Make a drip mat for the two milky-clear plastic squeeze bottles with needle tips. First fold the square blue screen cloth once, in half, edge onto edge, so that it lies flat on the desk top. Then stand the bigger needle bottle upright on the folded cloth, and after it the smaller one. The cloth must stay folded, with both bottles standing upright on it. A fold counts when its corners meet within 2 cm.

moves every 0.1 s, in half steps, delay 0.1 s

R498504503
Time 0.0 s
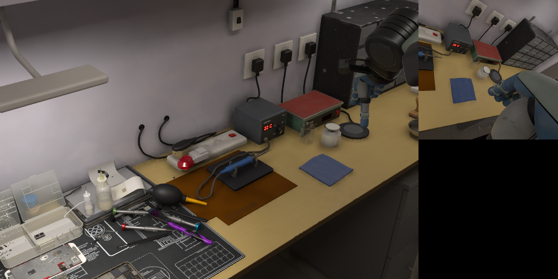C531 R580619475500600500509500600080t513490603i518589604m503590605r489590602l476588586e645575368

hold
Ri501500500r500491501l500498501
Rm501500500r500464495l502480506
Ri502500500m502500500r502447472l505455497
Rr502458456l506449473
Rr502482464l503469461
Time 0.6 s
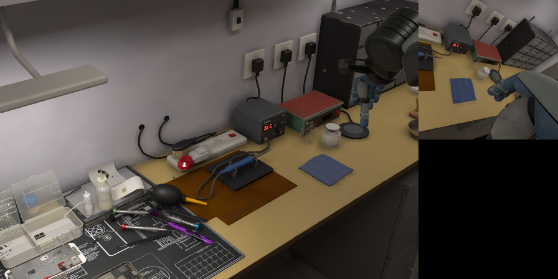C531 R580619475500600500509500600080t513490603i519589604m505590605r490541585l480552588e645575368

Rl502491469
Rl500500489
Rt500501500i500499500m500499500r500500496l501501496
R500510510500496500500t500509501i500488501m500491500
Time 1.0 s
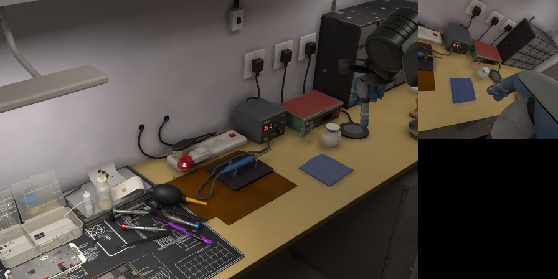C531 R580619475500600500509500600080t513489603i520589604m505590605r491533559l482532552e645575368

R503522522500488500500t500512501i500485501m500488500
R509540539498480499500t500514501i500487500m500488500l500500499
R512552551498474499500t500513500i500489500m500488500
R515562561500468500500t500513500i500488500m500488500
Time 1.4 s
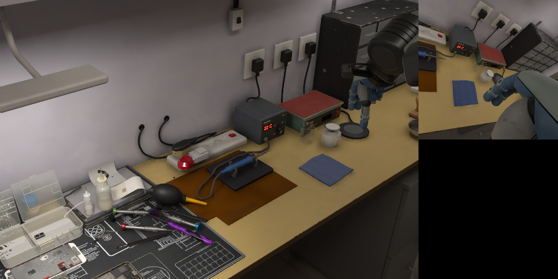C531 R582625481501600500497500600058t513503605i520573605m505576605r492533556l482533550e648572374

R516568566502464501500t500513500i500488500m500488500
R516570569500464500500t500510500i500495500m500489500
R518572570500464500500t500503500i500496500m500495500
R516574569500466500500t500503500m500496500
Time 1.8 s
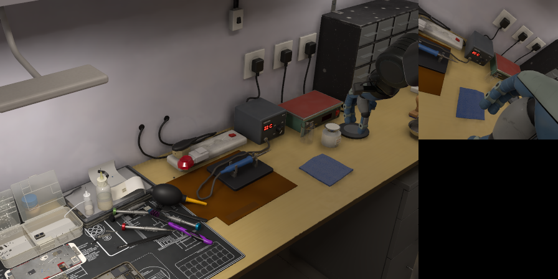C531 R586639495501600500471500596031t513518605i520561605m505562605r492533556l482533550e654567391

R516578569499470502500t500503499i500497499m500498499
R517582572499474502500t501515496i499492498m500492497r500500498l500500498
R518582573502478501500t500505499i500497499m500497499r500500499l501500500
R519582571500480500500t501510498i500495499m500495499r500501498l500500499
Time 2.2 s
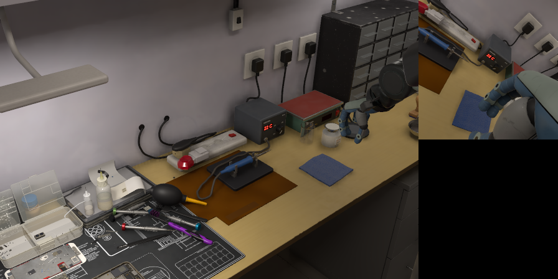C531 R590656510500600500451500587017t513526603i519555604m505556604r492533555l482533549e654565412

R518582570500480500500t499493502i501504501m500504502r500500501l500500501
R515582568500482500500r500500501
R513572559500484500500m500504501
R512558548502486501500
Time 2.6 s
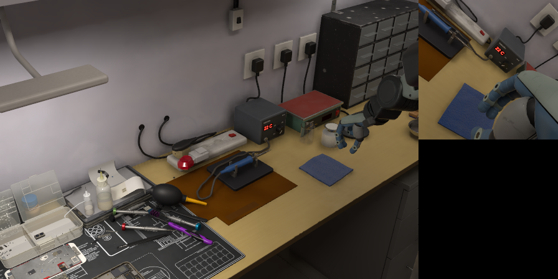C531 R593671523500600499440500580021t513523604i520557605m505558605r492533555l482533550e652566429

R508546536502490501500
R505526521500494500500
hold
R496504502
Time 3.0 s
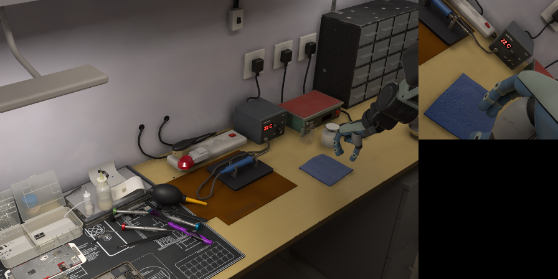C531 R596680531500600500434500575026t512520604i520558605m505559605r492533555l482533550e653569442

hold
hold
R499504502
R499506502
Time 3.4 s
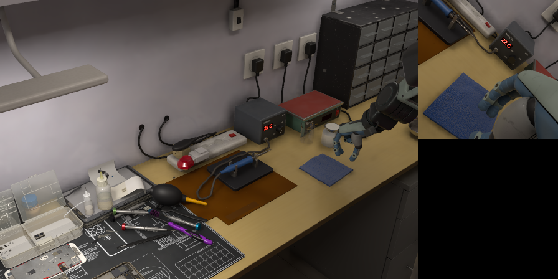C531 R595680531500600500434500575026t512520604i520558605m505559605r492533555l482533550e653569443

R494520501
R492534501
R493544502
R494548501
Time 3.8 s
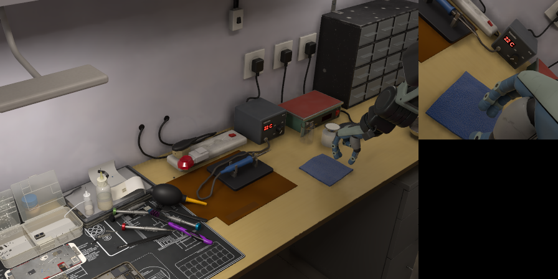C531 R594685531500600500434500575026t512520604i520558605m505559605r492533555l482533550e654570448

R494544501
R494538501
R494532501
R499528502
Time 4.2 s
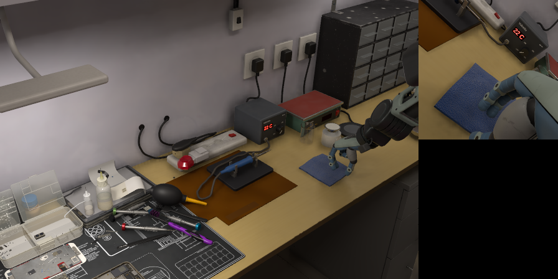C531 R594693531500600500434500575026t512520604i520558605m505559605r492533555l482533550e655572454

R499518502
hold
hold
hold
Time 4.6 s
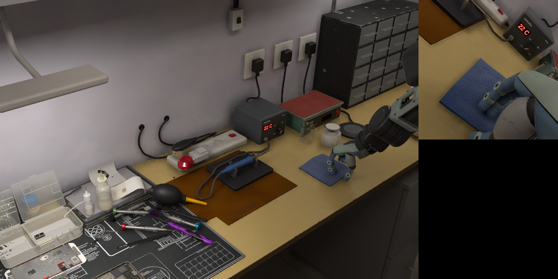C531 R594696531500600500434500575026t512520604i520558605m505559605r492533555l482533550e657574458

hold
hold
R498508503
hold
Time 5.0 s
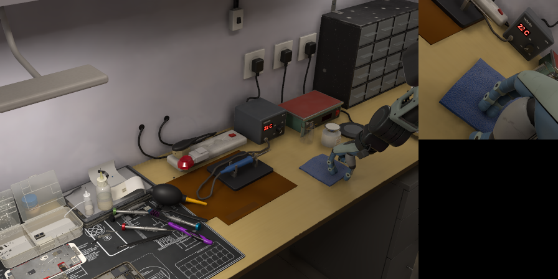C531 R594696531500600500434500575026t512520604i520558605m505559605r492533555l482533550e657574458

hold
hold
R499510502i499501501
R499514502
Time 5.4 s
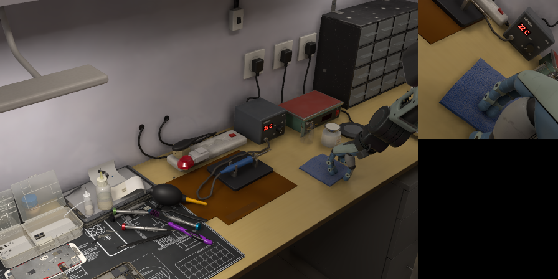C531 R593696531500600500434500575025t512520604i520558605m505559605r492533555l482533550e657574458

R499512502i500502501m500501501
hold
Ri500503501
Rm500502502
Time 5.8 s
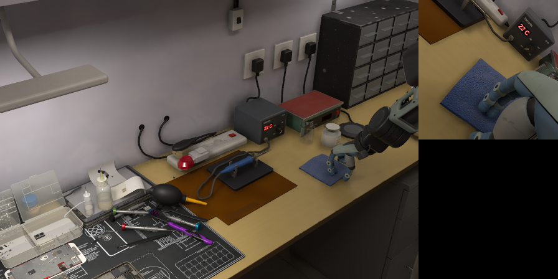C531 R593696531499600500434500575024t512520604i520557605m505558605r492533555l482533550e657574459

Rt500504500i500497500m500498501
Rt500505500i500496500m500496500
Rt500505500i500495500m500495500
Rt500504500i500495500m500495500
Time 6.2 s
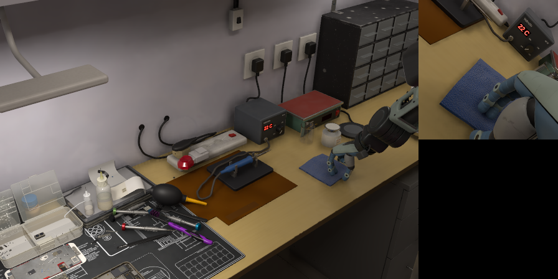C531 R593696531499600500434499575020t512523604i520556605m505556605r492533555l482533550e657574459

Rt500504500i500495500m500496500
Rt500504500i500494500m500496500
Rt500505500i500494500m500496500
Rt500505500i500499500m500496501
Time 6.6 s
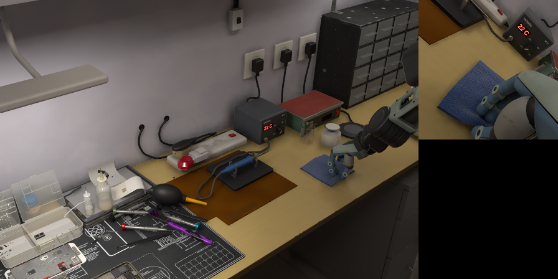C531 R593696532499600500434499575010t512528605i520551606m505551605r492533555l482533550e657574459

Rt500505500m500496501
Rt500505500m500495500
Rt500506500m500499500
Rt500507500
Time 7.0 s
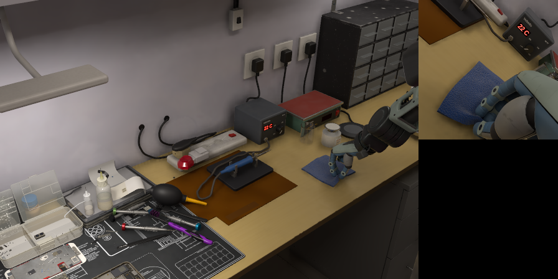C531 R593696532499600500434499575003t512532605i520549605m505547606r492533555l482533550e657574459

Rt500508499
Rt501507497i499497499m500497499
Rt501513496i499493499m500493498r500501498l500500499
Rt502517494i499491498m499491497r500500497l501500498
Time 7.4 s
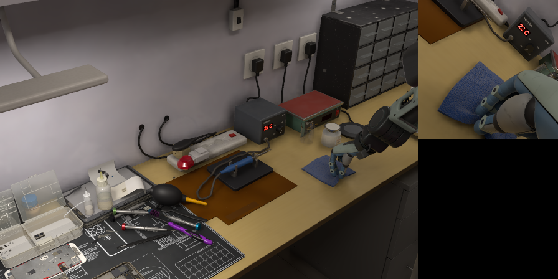C531 R593696531500600500434500575001t512535606i520549605m505548605r492533555l482533550e657574459

hold
Rm499491497r500500498l501500498
Rr500500498l500500498
Rr500500498l500500498
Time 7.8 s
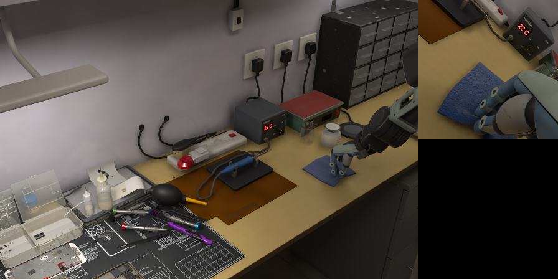C531 R593696531500600500434500575000t513535606i520546605m505546606r492534552l483533547e657574459

Rr500500498l500500498
Rr500500498
R496512502495498494500r500500498l500501498
R495504504490498490500r500501498
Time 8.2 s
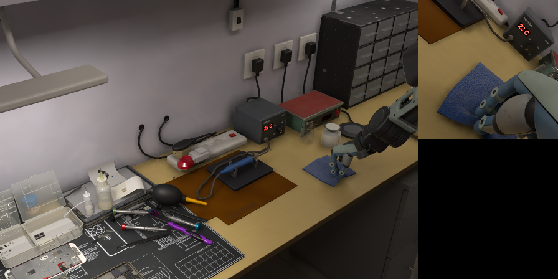C531 R593696531500600500434500575000t513535606i520546605m505546606r492534550l482533545e657574459

R492494507487500491500i499494498
R491486508486500489500t501518494l500501499
R491480508487500488500r500501499
R491480513485500484500
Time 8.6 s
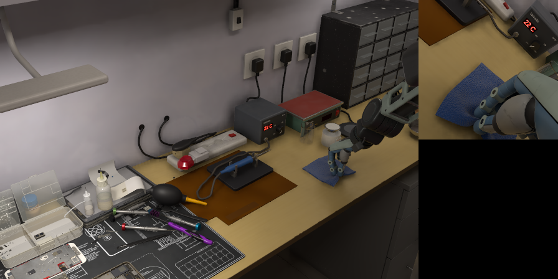C531 R592694532507599491434511574000t513535606i520546606m504545606r492534548l482534544e644573454

R483480523478500479500
R475482531473500475500r499501499
R471488536472500474500m500492497
R469496539473500475500
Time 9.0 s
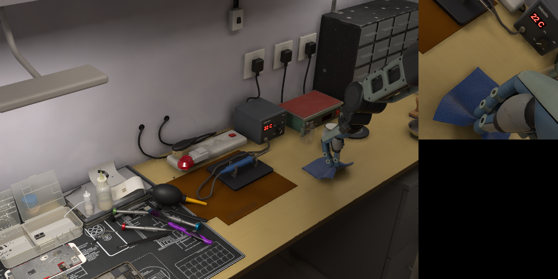C531 R589689536521595476437532571000t513535606i521546606m504545606r492535547l482535543e633576455

R468506541473500475500i498493498
R469514539473500475500m500492496
R473522533475500477500
R481526523477500481500
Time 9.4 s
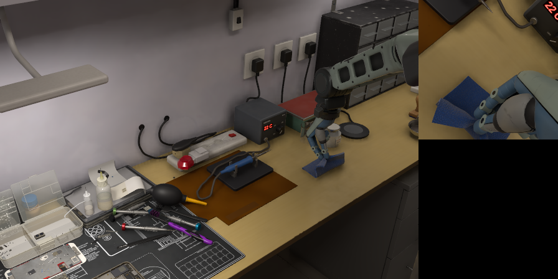C531 R583688544538582458445557562000t513535606i520545606m505544606r491536547l482535543e620585467

R487524515483500485500t501519493
R491520508490500490500
R495514504494500495500
R499506502
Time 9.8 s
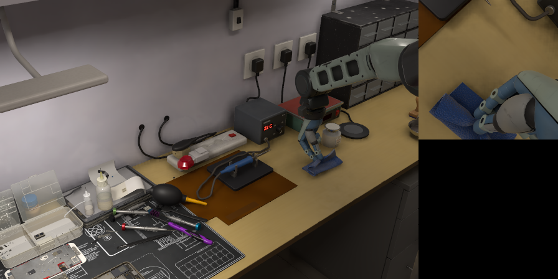C531 R581692547547571447453571553000t513535606i520545606m505544606r491536547l482535543e612595476

hold
hold
R497502500t501518494
Rt500509497i500500499m500500498r500500501l500500501
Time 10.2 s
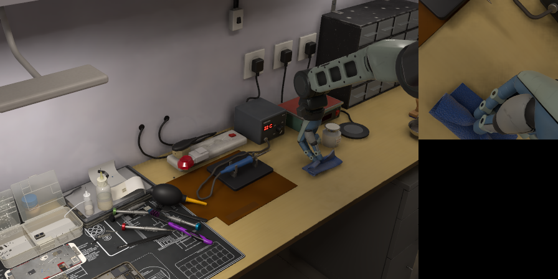C531 R581692547547571447453571553000t513535606i520545606m505544606r491536547l482535543e612595476

R498500503t499489501i500514501m500515501r500499503l500500503
R498500503t500477500i501523500m500522500r500498507l500499504
R498498503t499471499i500523500m500525500r500499504
R496492502t500479498i499515499
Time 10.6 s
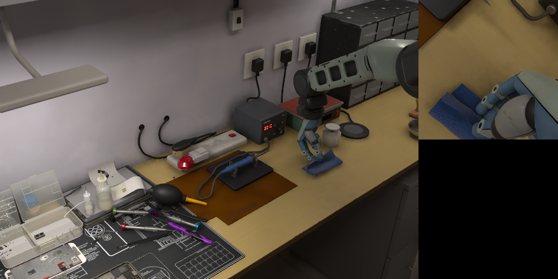C531 R580692547547571447453571553028t513521607i521562606m506562606r491534552l481534546e612595476

R495478504500500503500r500500502l500500501
R491464506502502507500i499504499m500504499l500500501
R478444503504504511500i500501500m500501500l501500501
R461434496507504515500r500500502l501500501
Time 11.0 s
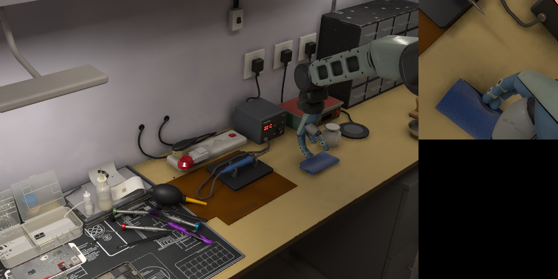C531 R579686548545572447452569554054t513506605i520573605m506573605r491534554l481534548e614593475

R437442484507504518500m500499500
R417460471507504518500e492482467
R410480464507504515500l500499501e482488467
R408488460507504515500
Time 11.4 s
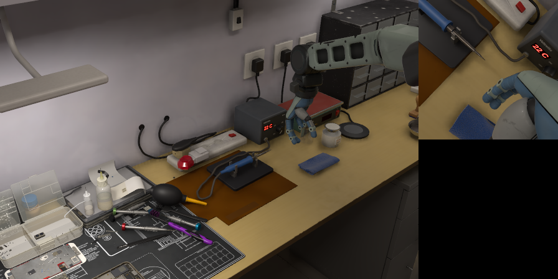C531 R564673543533581451445559559055t513505605i520573606m506573605r491534555l482534549e614588467

R405494457505504516500
R405494457505504516500
R403494456505504516500
R405494457505504516500
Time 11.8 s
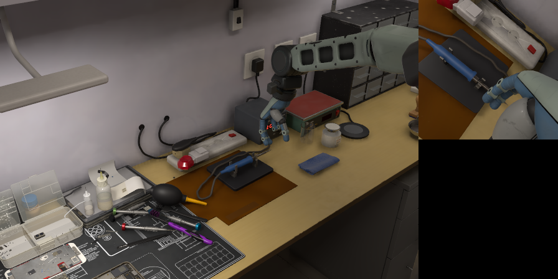C531 R546671535523585453441550563055t513505605i520573606m506573605r491534556l482533550e611587463

R406494458505504516500
R405494457507504515500
R406494458507504515500
R402494458505504516500
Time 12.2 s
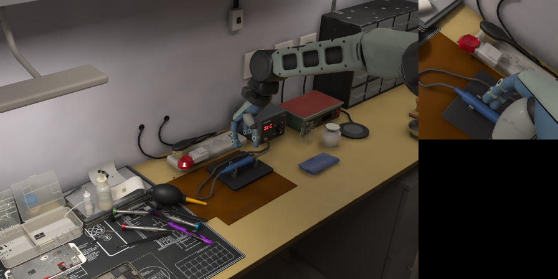C531 R522669524510590457437539567055t513505605i520573606m506573605r491534556l482533550e605588458

R408496460505504516500
R405496457507504515500e467508473
R406494458507504515500e463510473
R406496458505504516500
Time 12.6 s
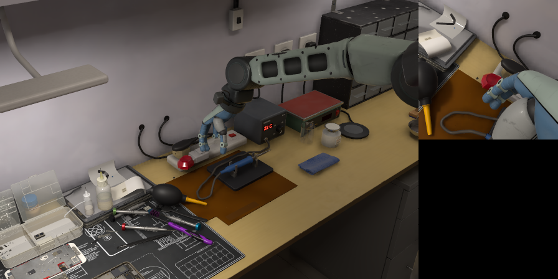C531 R501667514498592461435528570055t513505605i520573606m506573605r491534556l482533550e598590453

R406496458505504516500
R405496457505504516500
R406494458507506515500
R406496458507504515500
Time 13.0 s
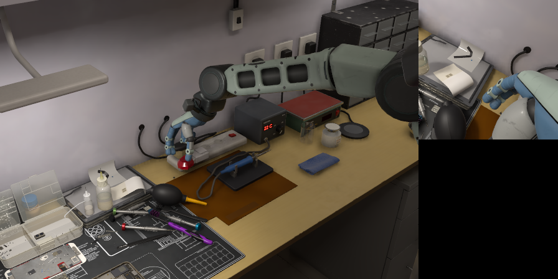C531 R480665505486593465434517573055t513505605i520573606m506573605r491534556l482533550e589594448

R406496458507504518500
R406496458505504516500
R412496460507504515500
R423498466505504514500
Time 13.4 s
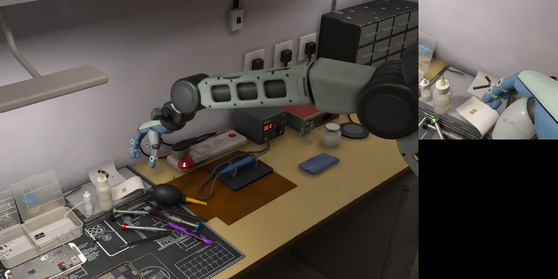C531 R459663495474592470435507576055t513505605i520573606m506573605r491534556l482533550e579601443

R442500475503502510500
R460502483502502507500
R480504493
hold
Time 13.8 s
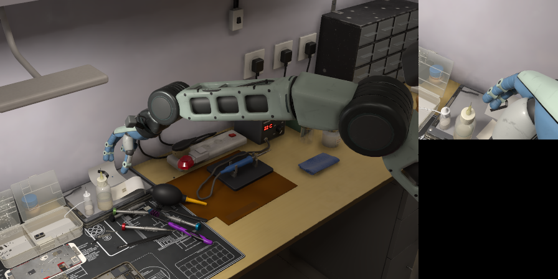C531 R448662490468591473436500577055t513505605i520573606m506573605r491534556l482533550e574605440

hold
hold
R482516504
R467530508
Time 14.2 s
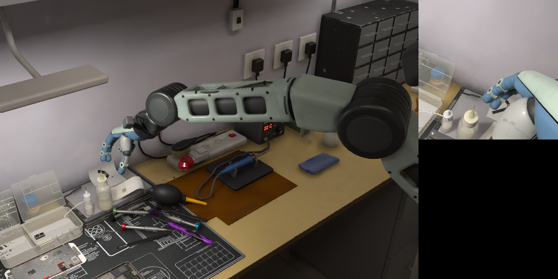C531 R448662490467591473436500577055t513505605i520573606m506573605r491534556l482533550e573606441

R461554509
R466568510
R478576506
R490570503
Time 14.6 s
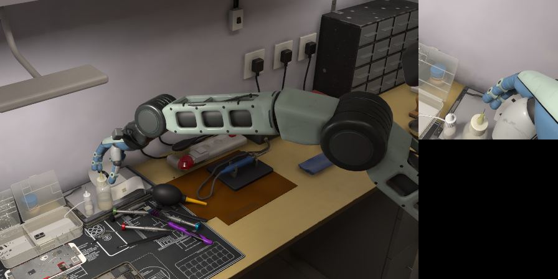C531 R440674492468591473436500577055t513505605i520573606m506573605r491534556l482533550e567616443

R496554502
R499542502
R500526503
hold
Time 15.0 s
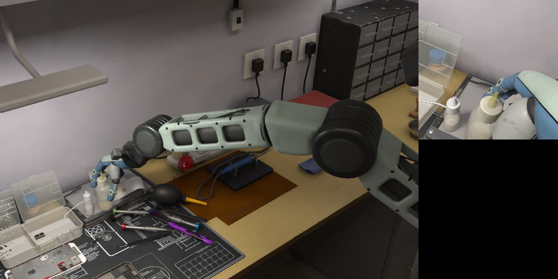C531 R440683492468591473436500577055t513505605i520573606m506573605r491534556l482533550e565618444

R499504502
hold
Rt500504500i500497500m500496500
Rt500505500i500496500m500495500
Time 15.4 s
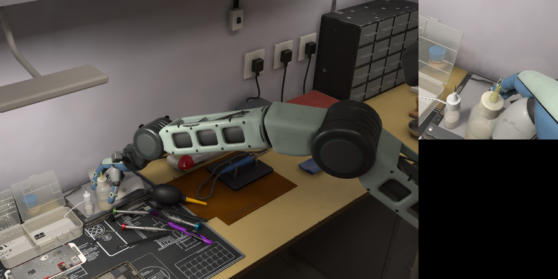C531 R440684492467591473436500577055t513505605i520573606m506573605r491534556l482533550e565618444

Rt500505500m500495500
Rt500504500i500496500m500495500
Rt500504500i500496500m500495500
Rt500504500i500495500m500495500
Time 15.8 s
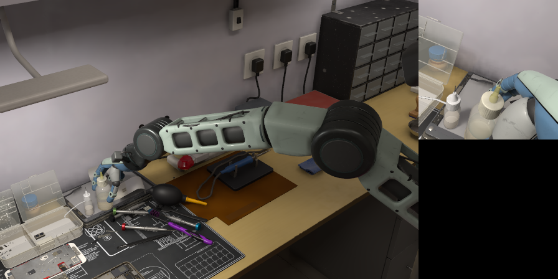C531 R440684492467591473436500577043t513511605i520568606m506566605r491534556l482533550e565618444

Rt500504500i500495500m500495500
Rt500504500i500494500m500495500
Rt500504500i500494500m500495500
Rt500499500i500494500m499500500
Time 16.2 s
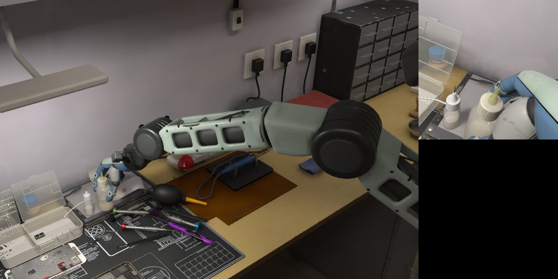C531 R440684492467591473436500577034t513515605i520562606m506561605r491534556l482533550e565618444

Ri500493500m500501500
Rt500506499i500498499m500497499
Rt500513498i499497498m500494498r500500498l501500499
Rt500511499i499499499m500496499l501500498
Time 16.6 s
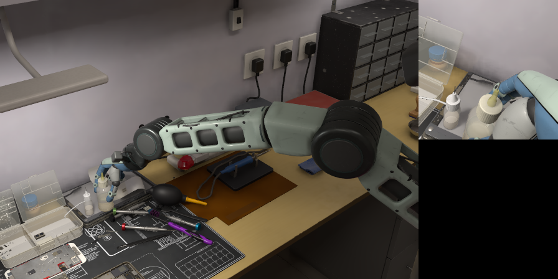C531 R440684492467591473436500577032t513514605i520558606m505560605r491534556l482533550e565618444

R499502502t501507499r500500497
R499488502t501508499i500496499m500496499l500500498
R499470502t501509499i500495499m500495499r500500498l500500498
R499450502r500500498
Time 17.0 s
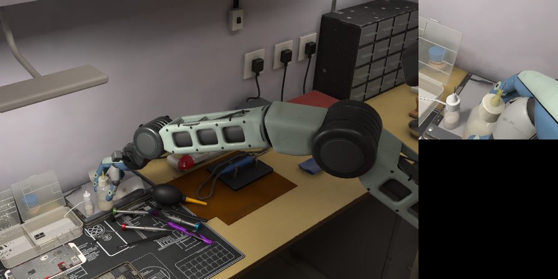C531 R440681492467591473436500577031t513516605i520559605m505560605r491534553l482533547e566617444

R499442502t500510498r500500498l501501498
R497448500m500495498r500500498
R497464500r500500498l500501498
R499482502
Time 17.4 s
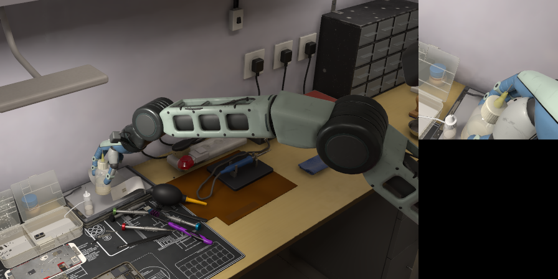C531 R440670492468591473436500577031t513516604i520559605m505560605r492534550l482534545e567614443

Rr500501498
hold
hold
R514500508
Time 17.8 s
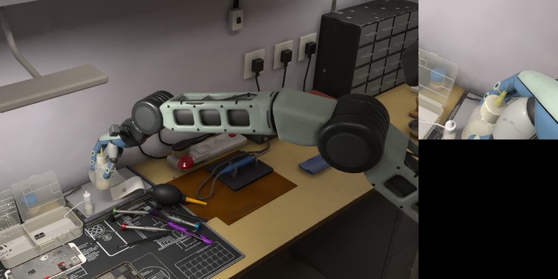C531 R440668492467591473436500577031t513516604i520559605m506560605r492534548l482534544e568614443

R535494516
R557488527
R575490533501500498500e555440503
R586494536e561440505
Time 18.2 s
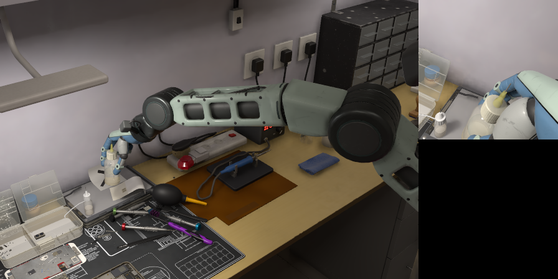C531 R450665496467591473437500577031t513516604i520559605m506560605r492534548l482534544e576604444

R593500539t501511498i499495499m500494498r500501499l500501499
R596504541501500498500
R594506542
R594508542t501512498i499494499m499493498r500501499
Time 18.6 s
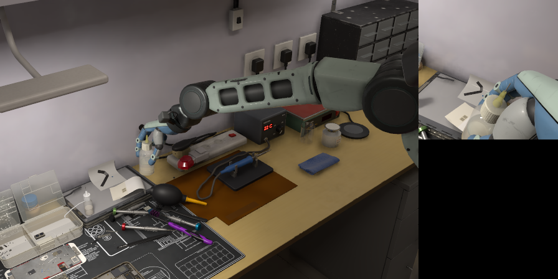C531 R471665504468591475437499577030t513516604i520558605m506560605r492535547l482535543e592592448

R595508540501498498500
R599508541t501513498
R595508540501500498500
R598508542
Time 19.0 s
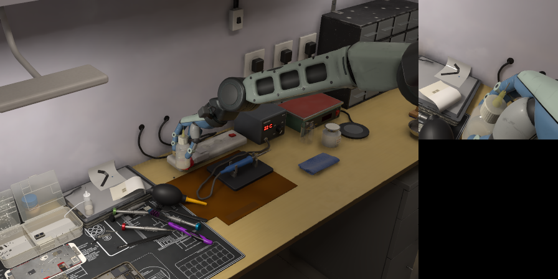C531 R492666513469592475436499577030t513516605i520558605m505560605r492536547l482535543e607585453

R593506539
R595508543501500498500
R598508542
R595508540
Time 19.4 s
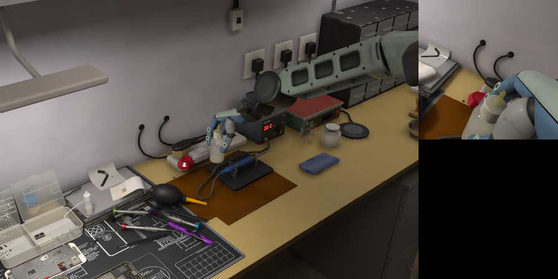C531 R511667521469592476437498577030t513516605i520558605m505560605r492536547l482535543e619581457

R595508540
R596508541501500498500
R594506542e553488502
R595508543
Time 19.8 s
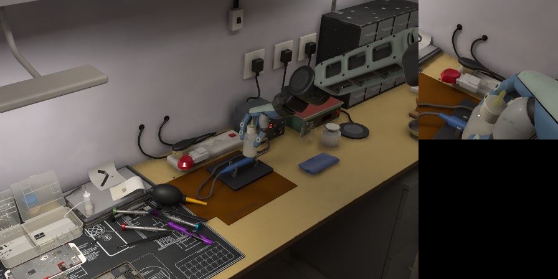C531 R535668531469592477437498577030t513516605i520558605m505560605r492536547l482535543e636577460

R596508541501500498500
R595508540
R596508541
R595508540
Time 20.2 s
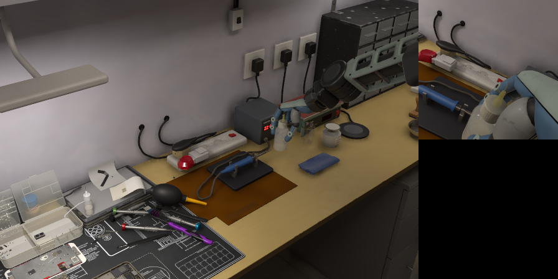C531 R557669540470593478437498577030t513516605i520558605m505560605r492536547l482535543e647576461

R595508540501498498500
R595510540
R590518539501500498500
R570544529
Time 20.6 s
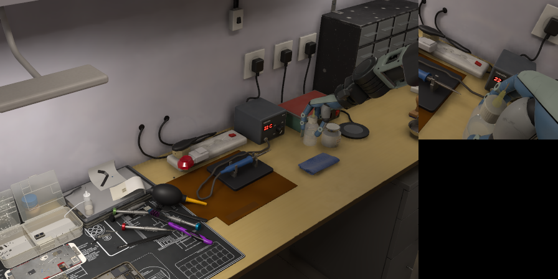C531 R576670547470593478436498577030t513516605i520558605m505560605r492536547l482535543e655576462

R545566520t500513498
R523564512
R510554507
R500544503
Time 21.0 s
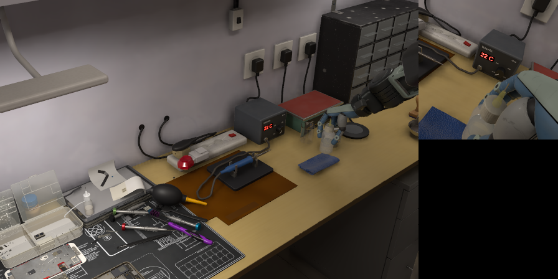C531 R587682552471593479436498577030t513516605i520558605m505560605r492536547l482535543e662580471

R499534502
R499520502
R499510502
hold
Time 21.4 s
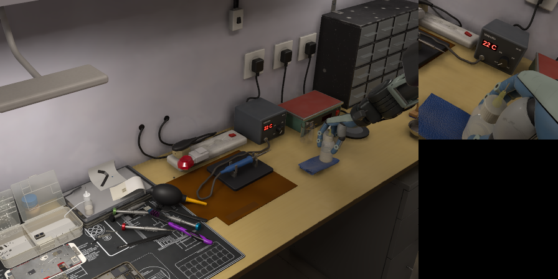C531 R588687552471593479436498577030t513516605i520558605m505560605r492536547l482535543e663582474

hold
Rt500507499i500497500m500497500
Rt501500500i500499500m500499500
Rt500498500i500501500m500501500
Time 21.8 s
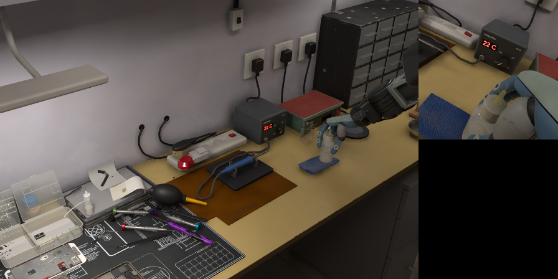C531 R588687552471593479436498577030t513516605i520558606m505560605r492536547l482535543e663582474

Rt500497500i500503500m500503500
Rt499497500i500504500m500504500
Rt499494500i500509500m500508500r500500501l500500501
Rt499494500i500510500m500508500r500497503l501497503
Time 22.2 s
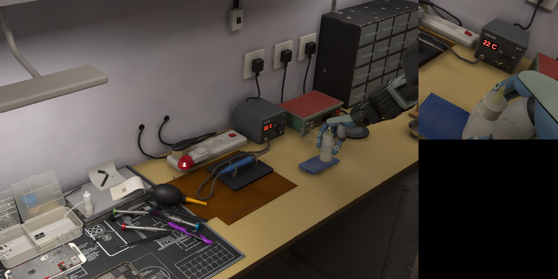C531 R588687552471593479436498577037t514513605i520561606m505563605r492536547l482535543e663582474

Rr500498505l500499503
Rr500499503l500499505
Rr500500502
R499494502r500501503l501499503
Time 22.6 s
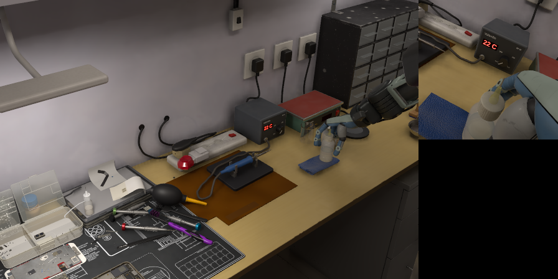C531 R588687552471593479436498577051t513507605i520571606m505570605r492534551l482533547e663582474

R499476502t500501500
R497454500r500500502
R497432500r500500502l500500501
R497416500501500498500
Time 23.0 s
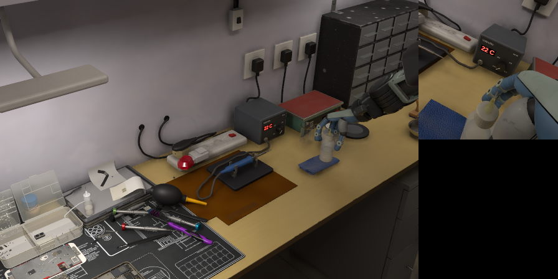C531 R587679552471593479436498577051t513507605i520571606m505571605r492534554l482533549e661578467

R492408497502500497500r500500501
R469424487504500495500
R437460474503500492500
R413490463502500494500
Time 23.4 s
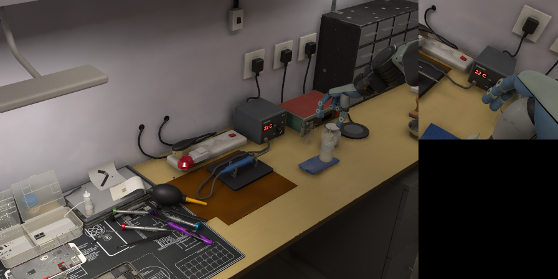C531 R583661550474595481436498577050t513508605i520571606m505571605r492534555l482533550e655573457

R405504460504500495500
R405508460504500495500
R404508459504500495500
R404510459504500495500
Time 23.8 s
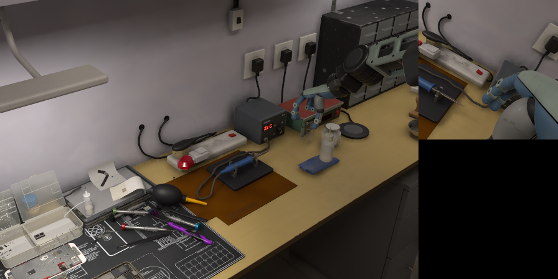C531 R565661542477596483436498577050t513508605i520571606m505571605r492534555l482533550e648573455

R402510458505500494500
R404508459505502494500
R404508459504502495500
R402510458504500495500
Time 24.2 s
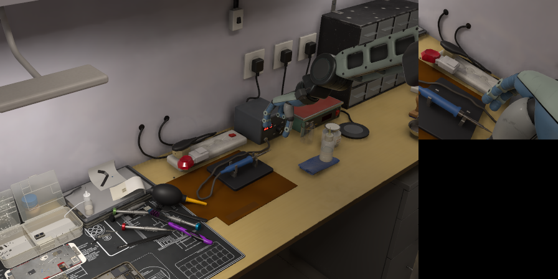C531 R542662531481597486437499577050t513508605i520571606m505571605r492534555l482533550e633574451

R403510456504500495500
R403510456504500495500
R404510459504500495500
R407508461504500495500
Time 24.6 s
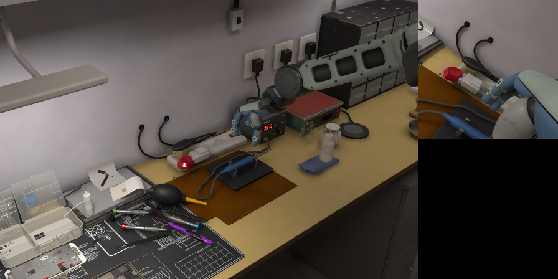C531 R524663522484598489436499577050t513508605i520571606m505571605r492534555l482533550e622576449

R406508458504500495500
R403510456505500494500
R405508460505500494500
R405508460504500495500e429532472
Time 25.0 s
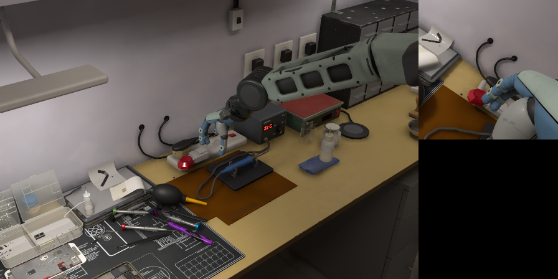C531 R501664512489599492436500577050t513508605i520571606m505571605r492534555l482533550e603583443

R405510460504500495500
R405510457504500495500
R408510460504500495500
R403510456504500495500
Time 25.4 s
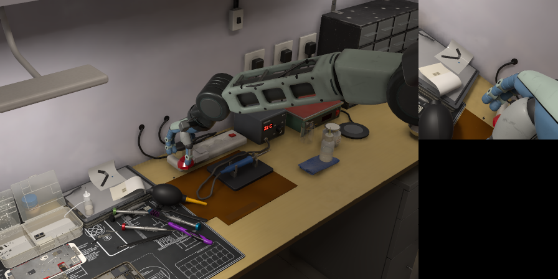C531 R480665502493600494436500577050t513508605i520571606m505571605r492534555l482533550e587592438

R405510460505500496500
R404510459505500496500
R407510461504500495500
R411510462504500495500
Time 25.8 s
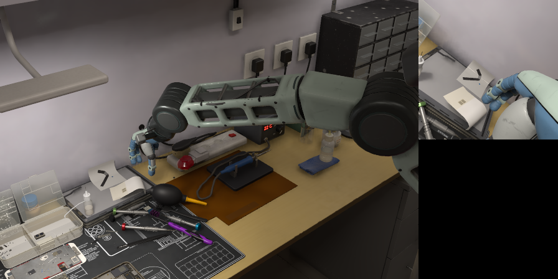C531 R462666494496600497436500577050t513508605i520571606m505571605r492534555l482533550e576602435

R419510465502500497500
R436508473502500497500
R453508480
R471506489
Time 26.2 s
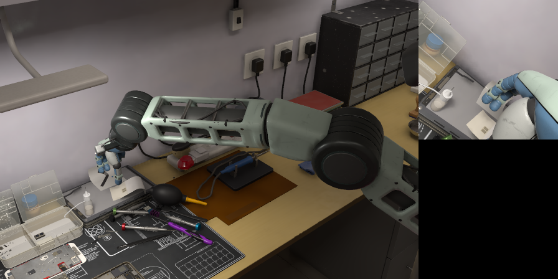C531 R444667486500600500436500577050t513508605i520571606m505571605r492534555l482533550e560621434

hold
hold
hold
R483516503t500503500i500496500m500495500
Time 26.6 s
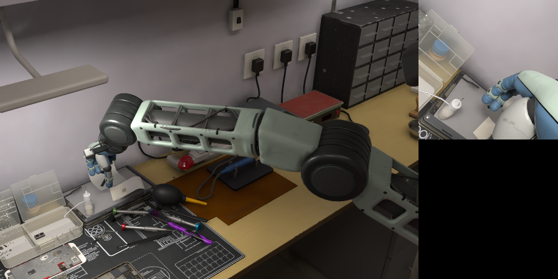C531 R441667484500600500436500577050t513508605i520571606m505571605r492534555l482533550e559623434

R466528502
R459540505t500503500i500496500m500495500
R456544505t500504500i500496500
R463550503
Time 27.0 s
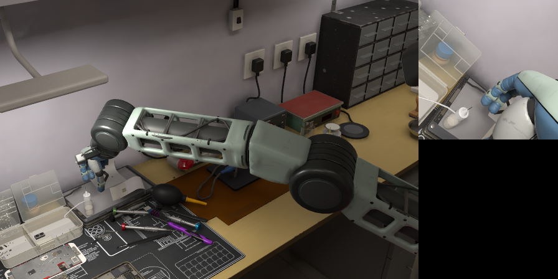C531 R436672485500600500436500577044t513510605i520567606m505566605r492534555l482533550e554634437

R480558503t500504499i500497499m500497499
R492560501t500500499i500499500m500499500
R497550500t500501500
R499540502
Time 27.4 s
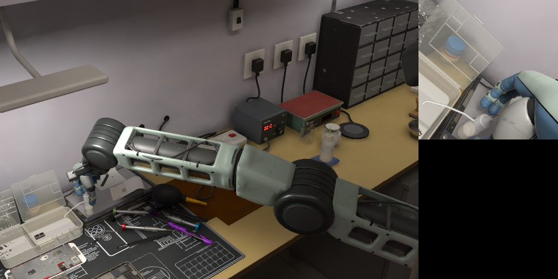C531 R431684485500600500436500577037t513514604i520564605m505563605r492534555l482533550e550646438

R499520502
hold
R499504502
hold
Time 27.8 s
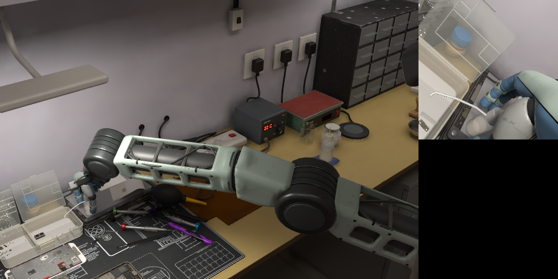C531 R431687485500600500436500577037t513514605i520564606m505564605r492534555l482533550e550645438

Rt500505500i500494500m501495500
hold
Rt500505500i500493500m500495500
Rt500505500i500493500m500495500
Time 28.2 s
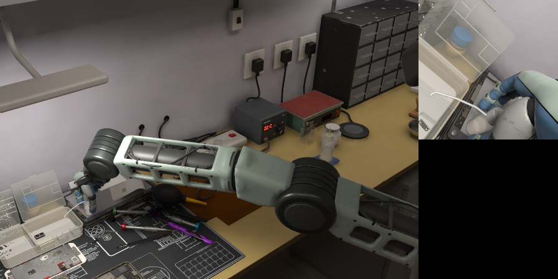C531 R431688485500600500436500577029t513518605i520560606m506560605r492534555l482533550e550645438

Rt500505500i500493500m500495500
Rt500505500i500493500m500495500
Rt500505500i500493500m500495500
Rt500501500i500496500m500495500
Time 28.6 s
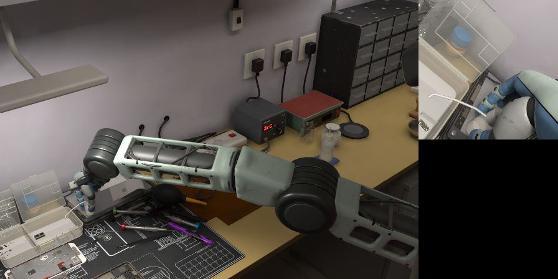C531 R431688485500600500436500577016t513523605i520551606m505554605r492534555l482533550e550645438

Rt500504499i499497499m500499499
Rt500509497i499496498m500498498r500500499l500500499
Rt501514496i499494498m499496498r500500497l501500498
Rt501514496i499493497m499495498
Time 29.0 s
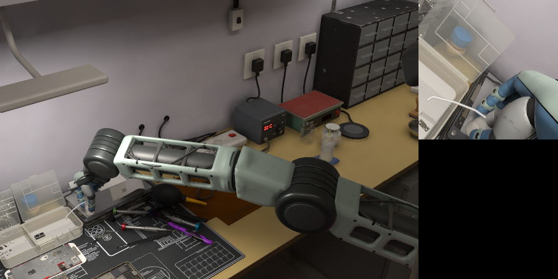C531 R431688485500600500436500577014t512524605i520550606m506553605r492534555l482533550e550645438

R499500502m500494498r500500498l501500498
R499484502i498493498r500500498l500500498
R499464502t501509498i499495499r500500498l500500498
R499448502i499496499m500495498r500500498l500500498
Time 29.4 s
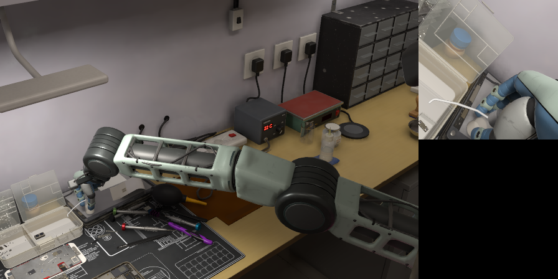C531 R431686485500600500436500577013t512525604i521548605m505553605r492534552l483533547e550646438

R502448501t502509498r500500498l500500498
R502474501r500500498
R500494500r500500498l500501498
hold
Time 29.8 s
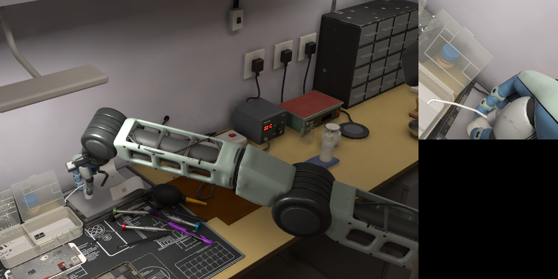C531 R431675485500600500436500577013t513525605i521549606m506553605r492534549l482533545e549651441

hold
Rr499501499l500501499
hold
R502502504
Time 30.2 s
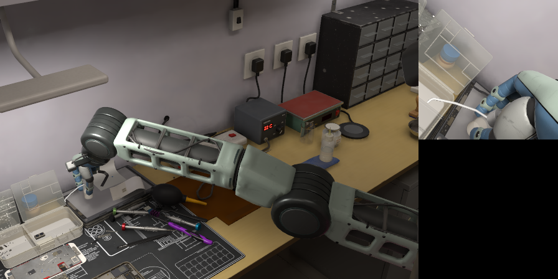C531 R431675485500600500436500577013t513525605i521549606m506553605r492534548l482534543e549651441

R514494508
R531482513
R552474521500498500500
R569474528500496500500t501511497i498494498m499494498r500501499
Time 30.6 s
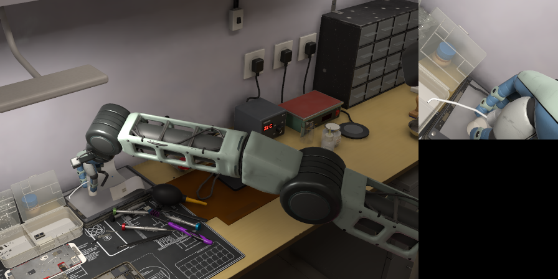C531 R436672486500600500436500577013t513525605i521549606m506553605r491535547l482535543e556630437

R582478533500494500500t501512497
R592488538t501513496
R593500536498496499500
R594506537498496499500t501511497
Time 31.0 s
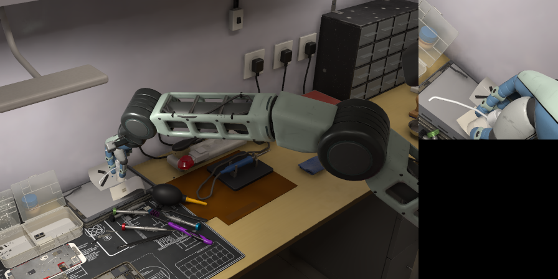C531 R455668494499600500433500575013t513525604i520549606m505553605r491536547l482535543e572607437

R595508540501496498500t501509498i499495498m500495498
R594508537501494498500t501508498
R593508536
R593508539498496499500t501510497
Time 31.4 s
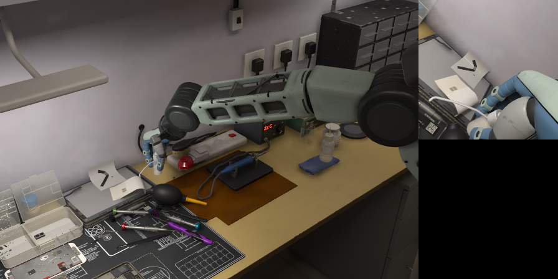C531 R474669501500600500431499572013t513525605i520549606m505553605r491536547l482535543e583596438

R595508540498496499500
R593506539498496499500
R596506538500496500500
R594508537500494500500t500509498
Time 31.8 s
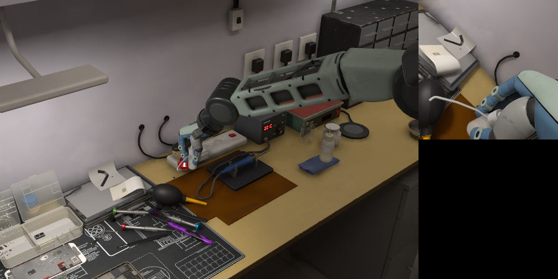C531 R498669510500600500428500570013t513525604i520549605m505553605r491536547l482535543e601584442

R595508540
R592508538498496499500
R593508539498496499500
R593508539498496499500
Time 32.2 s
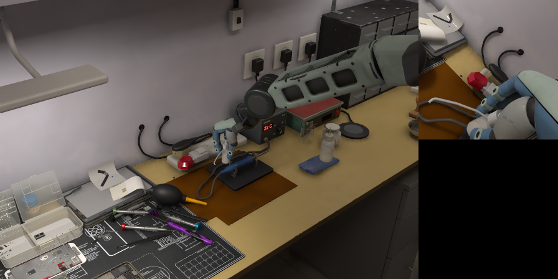C531 R519670518500600500426500567013t512524605i520548605m505553605r491536547l482535543e616578447

R594506537500494500500
R594506537500494500500
R598508540
R592508538498496499500
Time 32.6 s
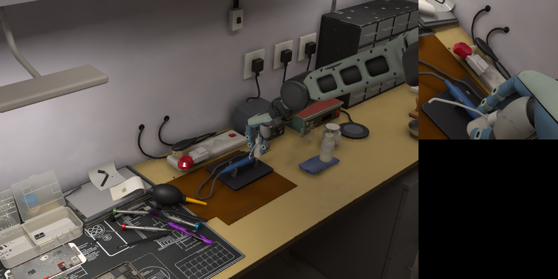C531 R540671526500600500424500565013t512524605i520548605m505553605r491536547l482535543e630575451

R593508539498496499500
R595508540500496500500
R592512538500494500500e554496510
R587522534
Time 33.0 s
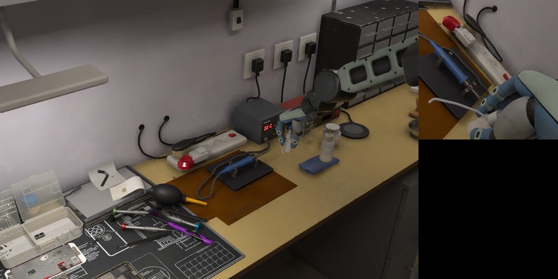C531 R561672535500600500422500562013t512524605i520548605m505553605r491536547l482535543e643573454

R561546525
R539568518500498500500
R520566510
R509552504
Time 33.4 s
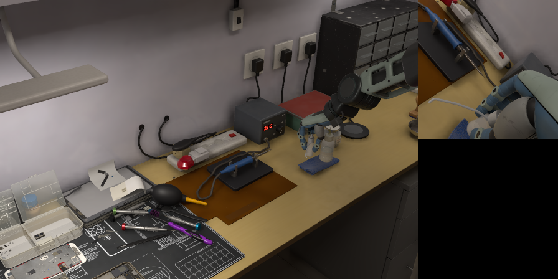C531 R573681539500600500421500561013t512524605i520548605m505553605r491536547l482535543e648575459

R499540502i499496499
R499532502
R499518502
hold
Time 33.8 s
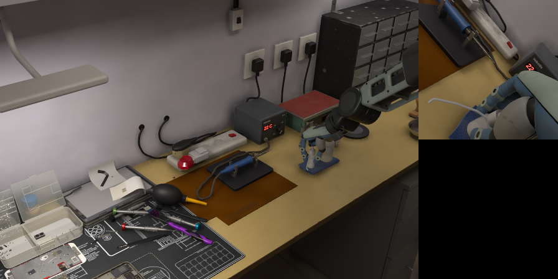C531 R574690540500600500420500561013t512525605i520549606m505553605r491536547l482535543e649578466

hold
hold
Rt500504499i500498499m500498499
R497502500t500499500i500501500m500501500
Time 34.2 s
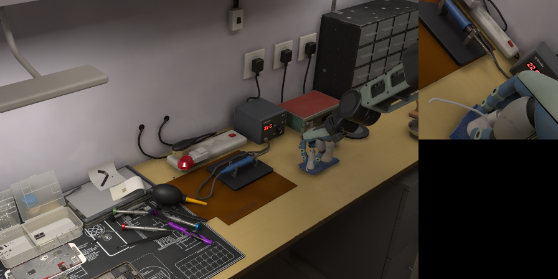C531 R574690540500600500420500561013t512525605i520549606m505553605r491536547l482535543e649578466

Rt500498500i500502500m500502500
Rt500497500i500503500m500503500
Rt500497500i500504500m500504500
Rt500493500i500512500m500508500r500500501l500500501
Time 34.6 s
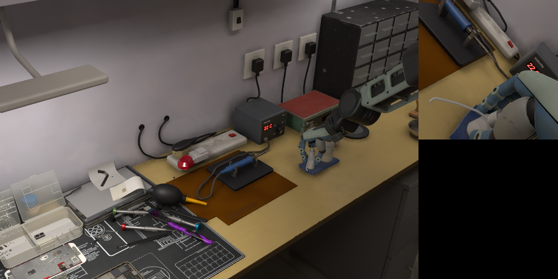C531 R574690540500600500420500561018t512522605i520551606m505555605r491536547l482535543e649578466

Rt500486500i500517500m500515500r500499503l500499503
Rt500482500i500521500m500519500r500498506l501498504
R499502502t500487500m500513500l501499504
R499498502l500500503
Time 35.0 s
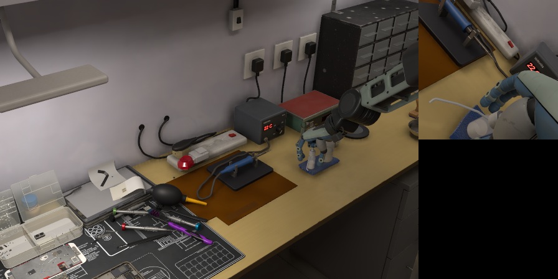C531 R574690540500600500420500560048t512509605i520569606m505570606r492534550l482533546e649578466

R499484502r500500502l500500502
R499466502r500500502
R499444502l500500501
R498428499m501500500r500500502l500500501
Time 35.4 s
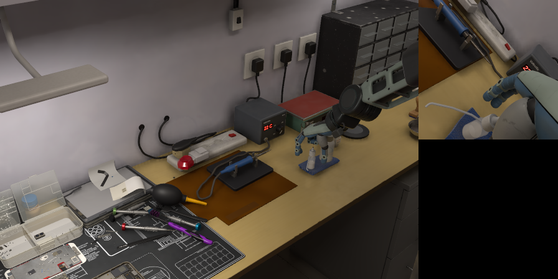C531 R574685540500600500420500560061t512502605i520576606m505576605r492534554l482533549e649576463

R499416492r500500501
R499414477
R502422454
R502440437
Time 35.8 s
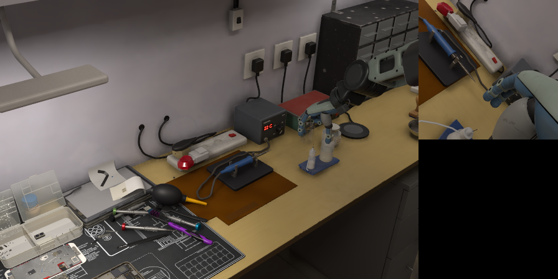C531 R574665536500600500420500561061t512502605i520576606m506576605r492534555l482533550e650570445

R501452431
R502464437
R502476454
R501484468
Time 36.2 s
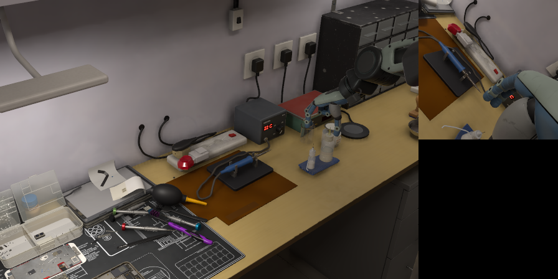C531 R575655523500600500420500561061t512502605i520576606m506576605r492534555l482533550e652567431

R499494484
hold
hold
hold
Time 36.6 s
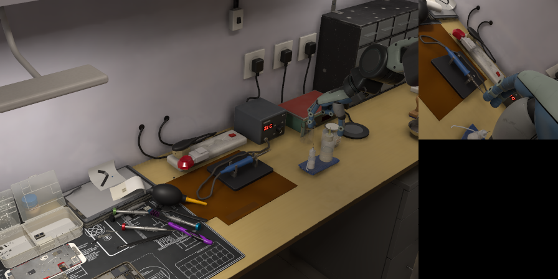C531 R576653518500600500420500561061t512502605i520576606m506576605r492534555l482533550e652566426

hold
hold
hold
hold
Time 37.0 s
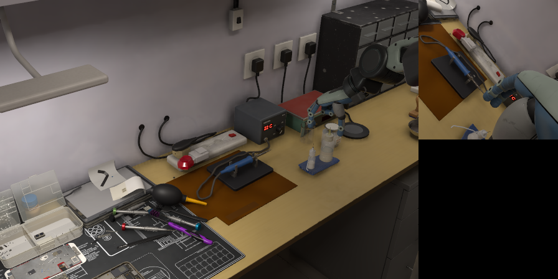C531 R576653518500600500420500561061t512502605i520576606m506576605r492534555l482533550e652566426

hold
hold
hold
hold
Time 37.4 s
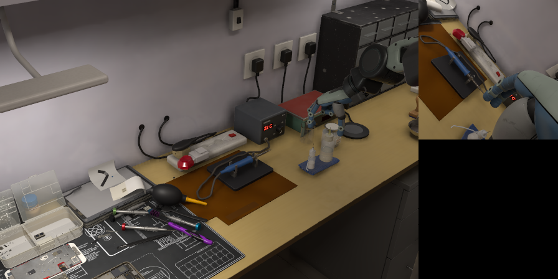C531 R576653518500600500420500561061t512502605i520576606m506576605r492534555l482533550e652566426

hold
hold
hold
hold
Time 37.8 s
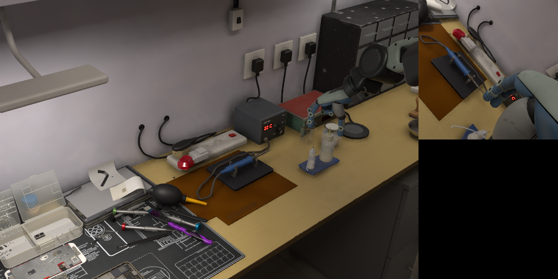C531 R576653518500600500420500561061t512502605i520576606m506576605r492534555l482533550e652566426

done
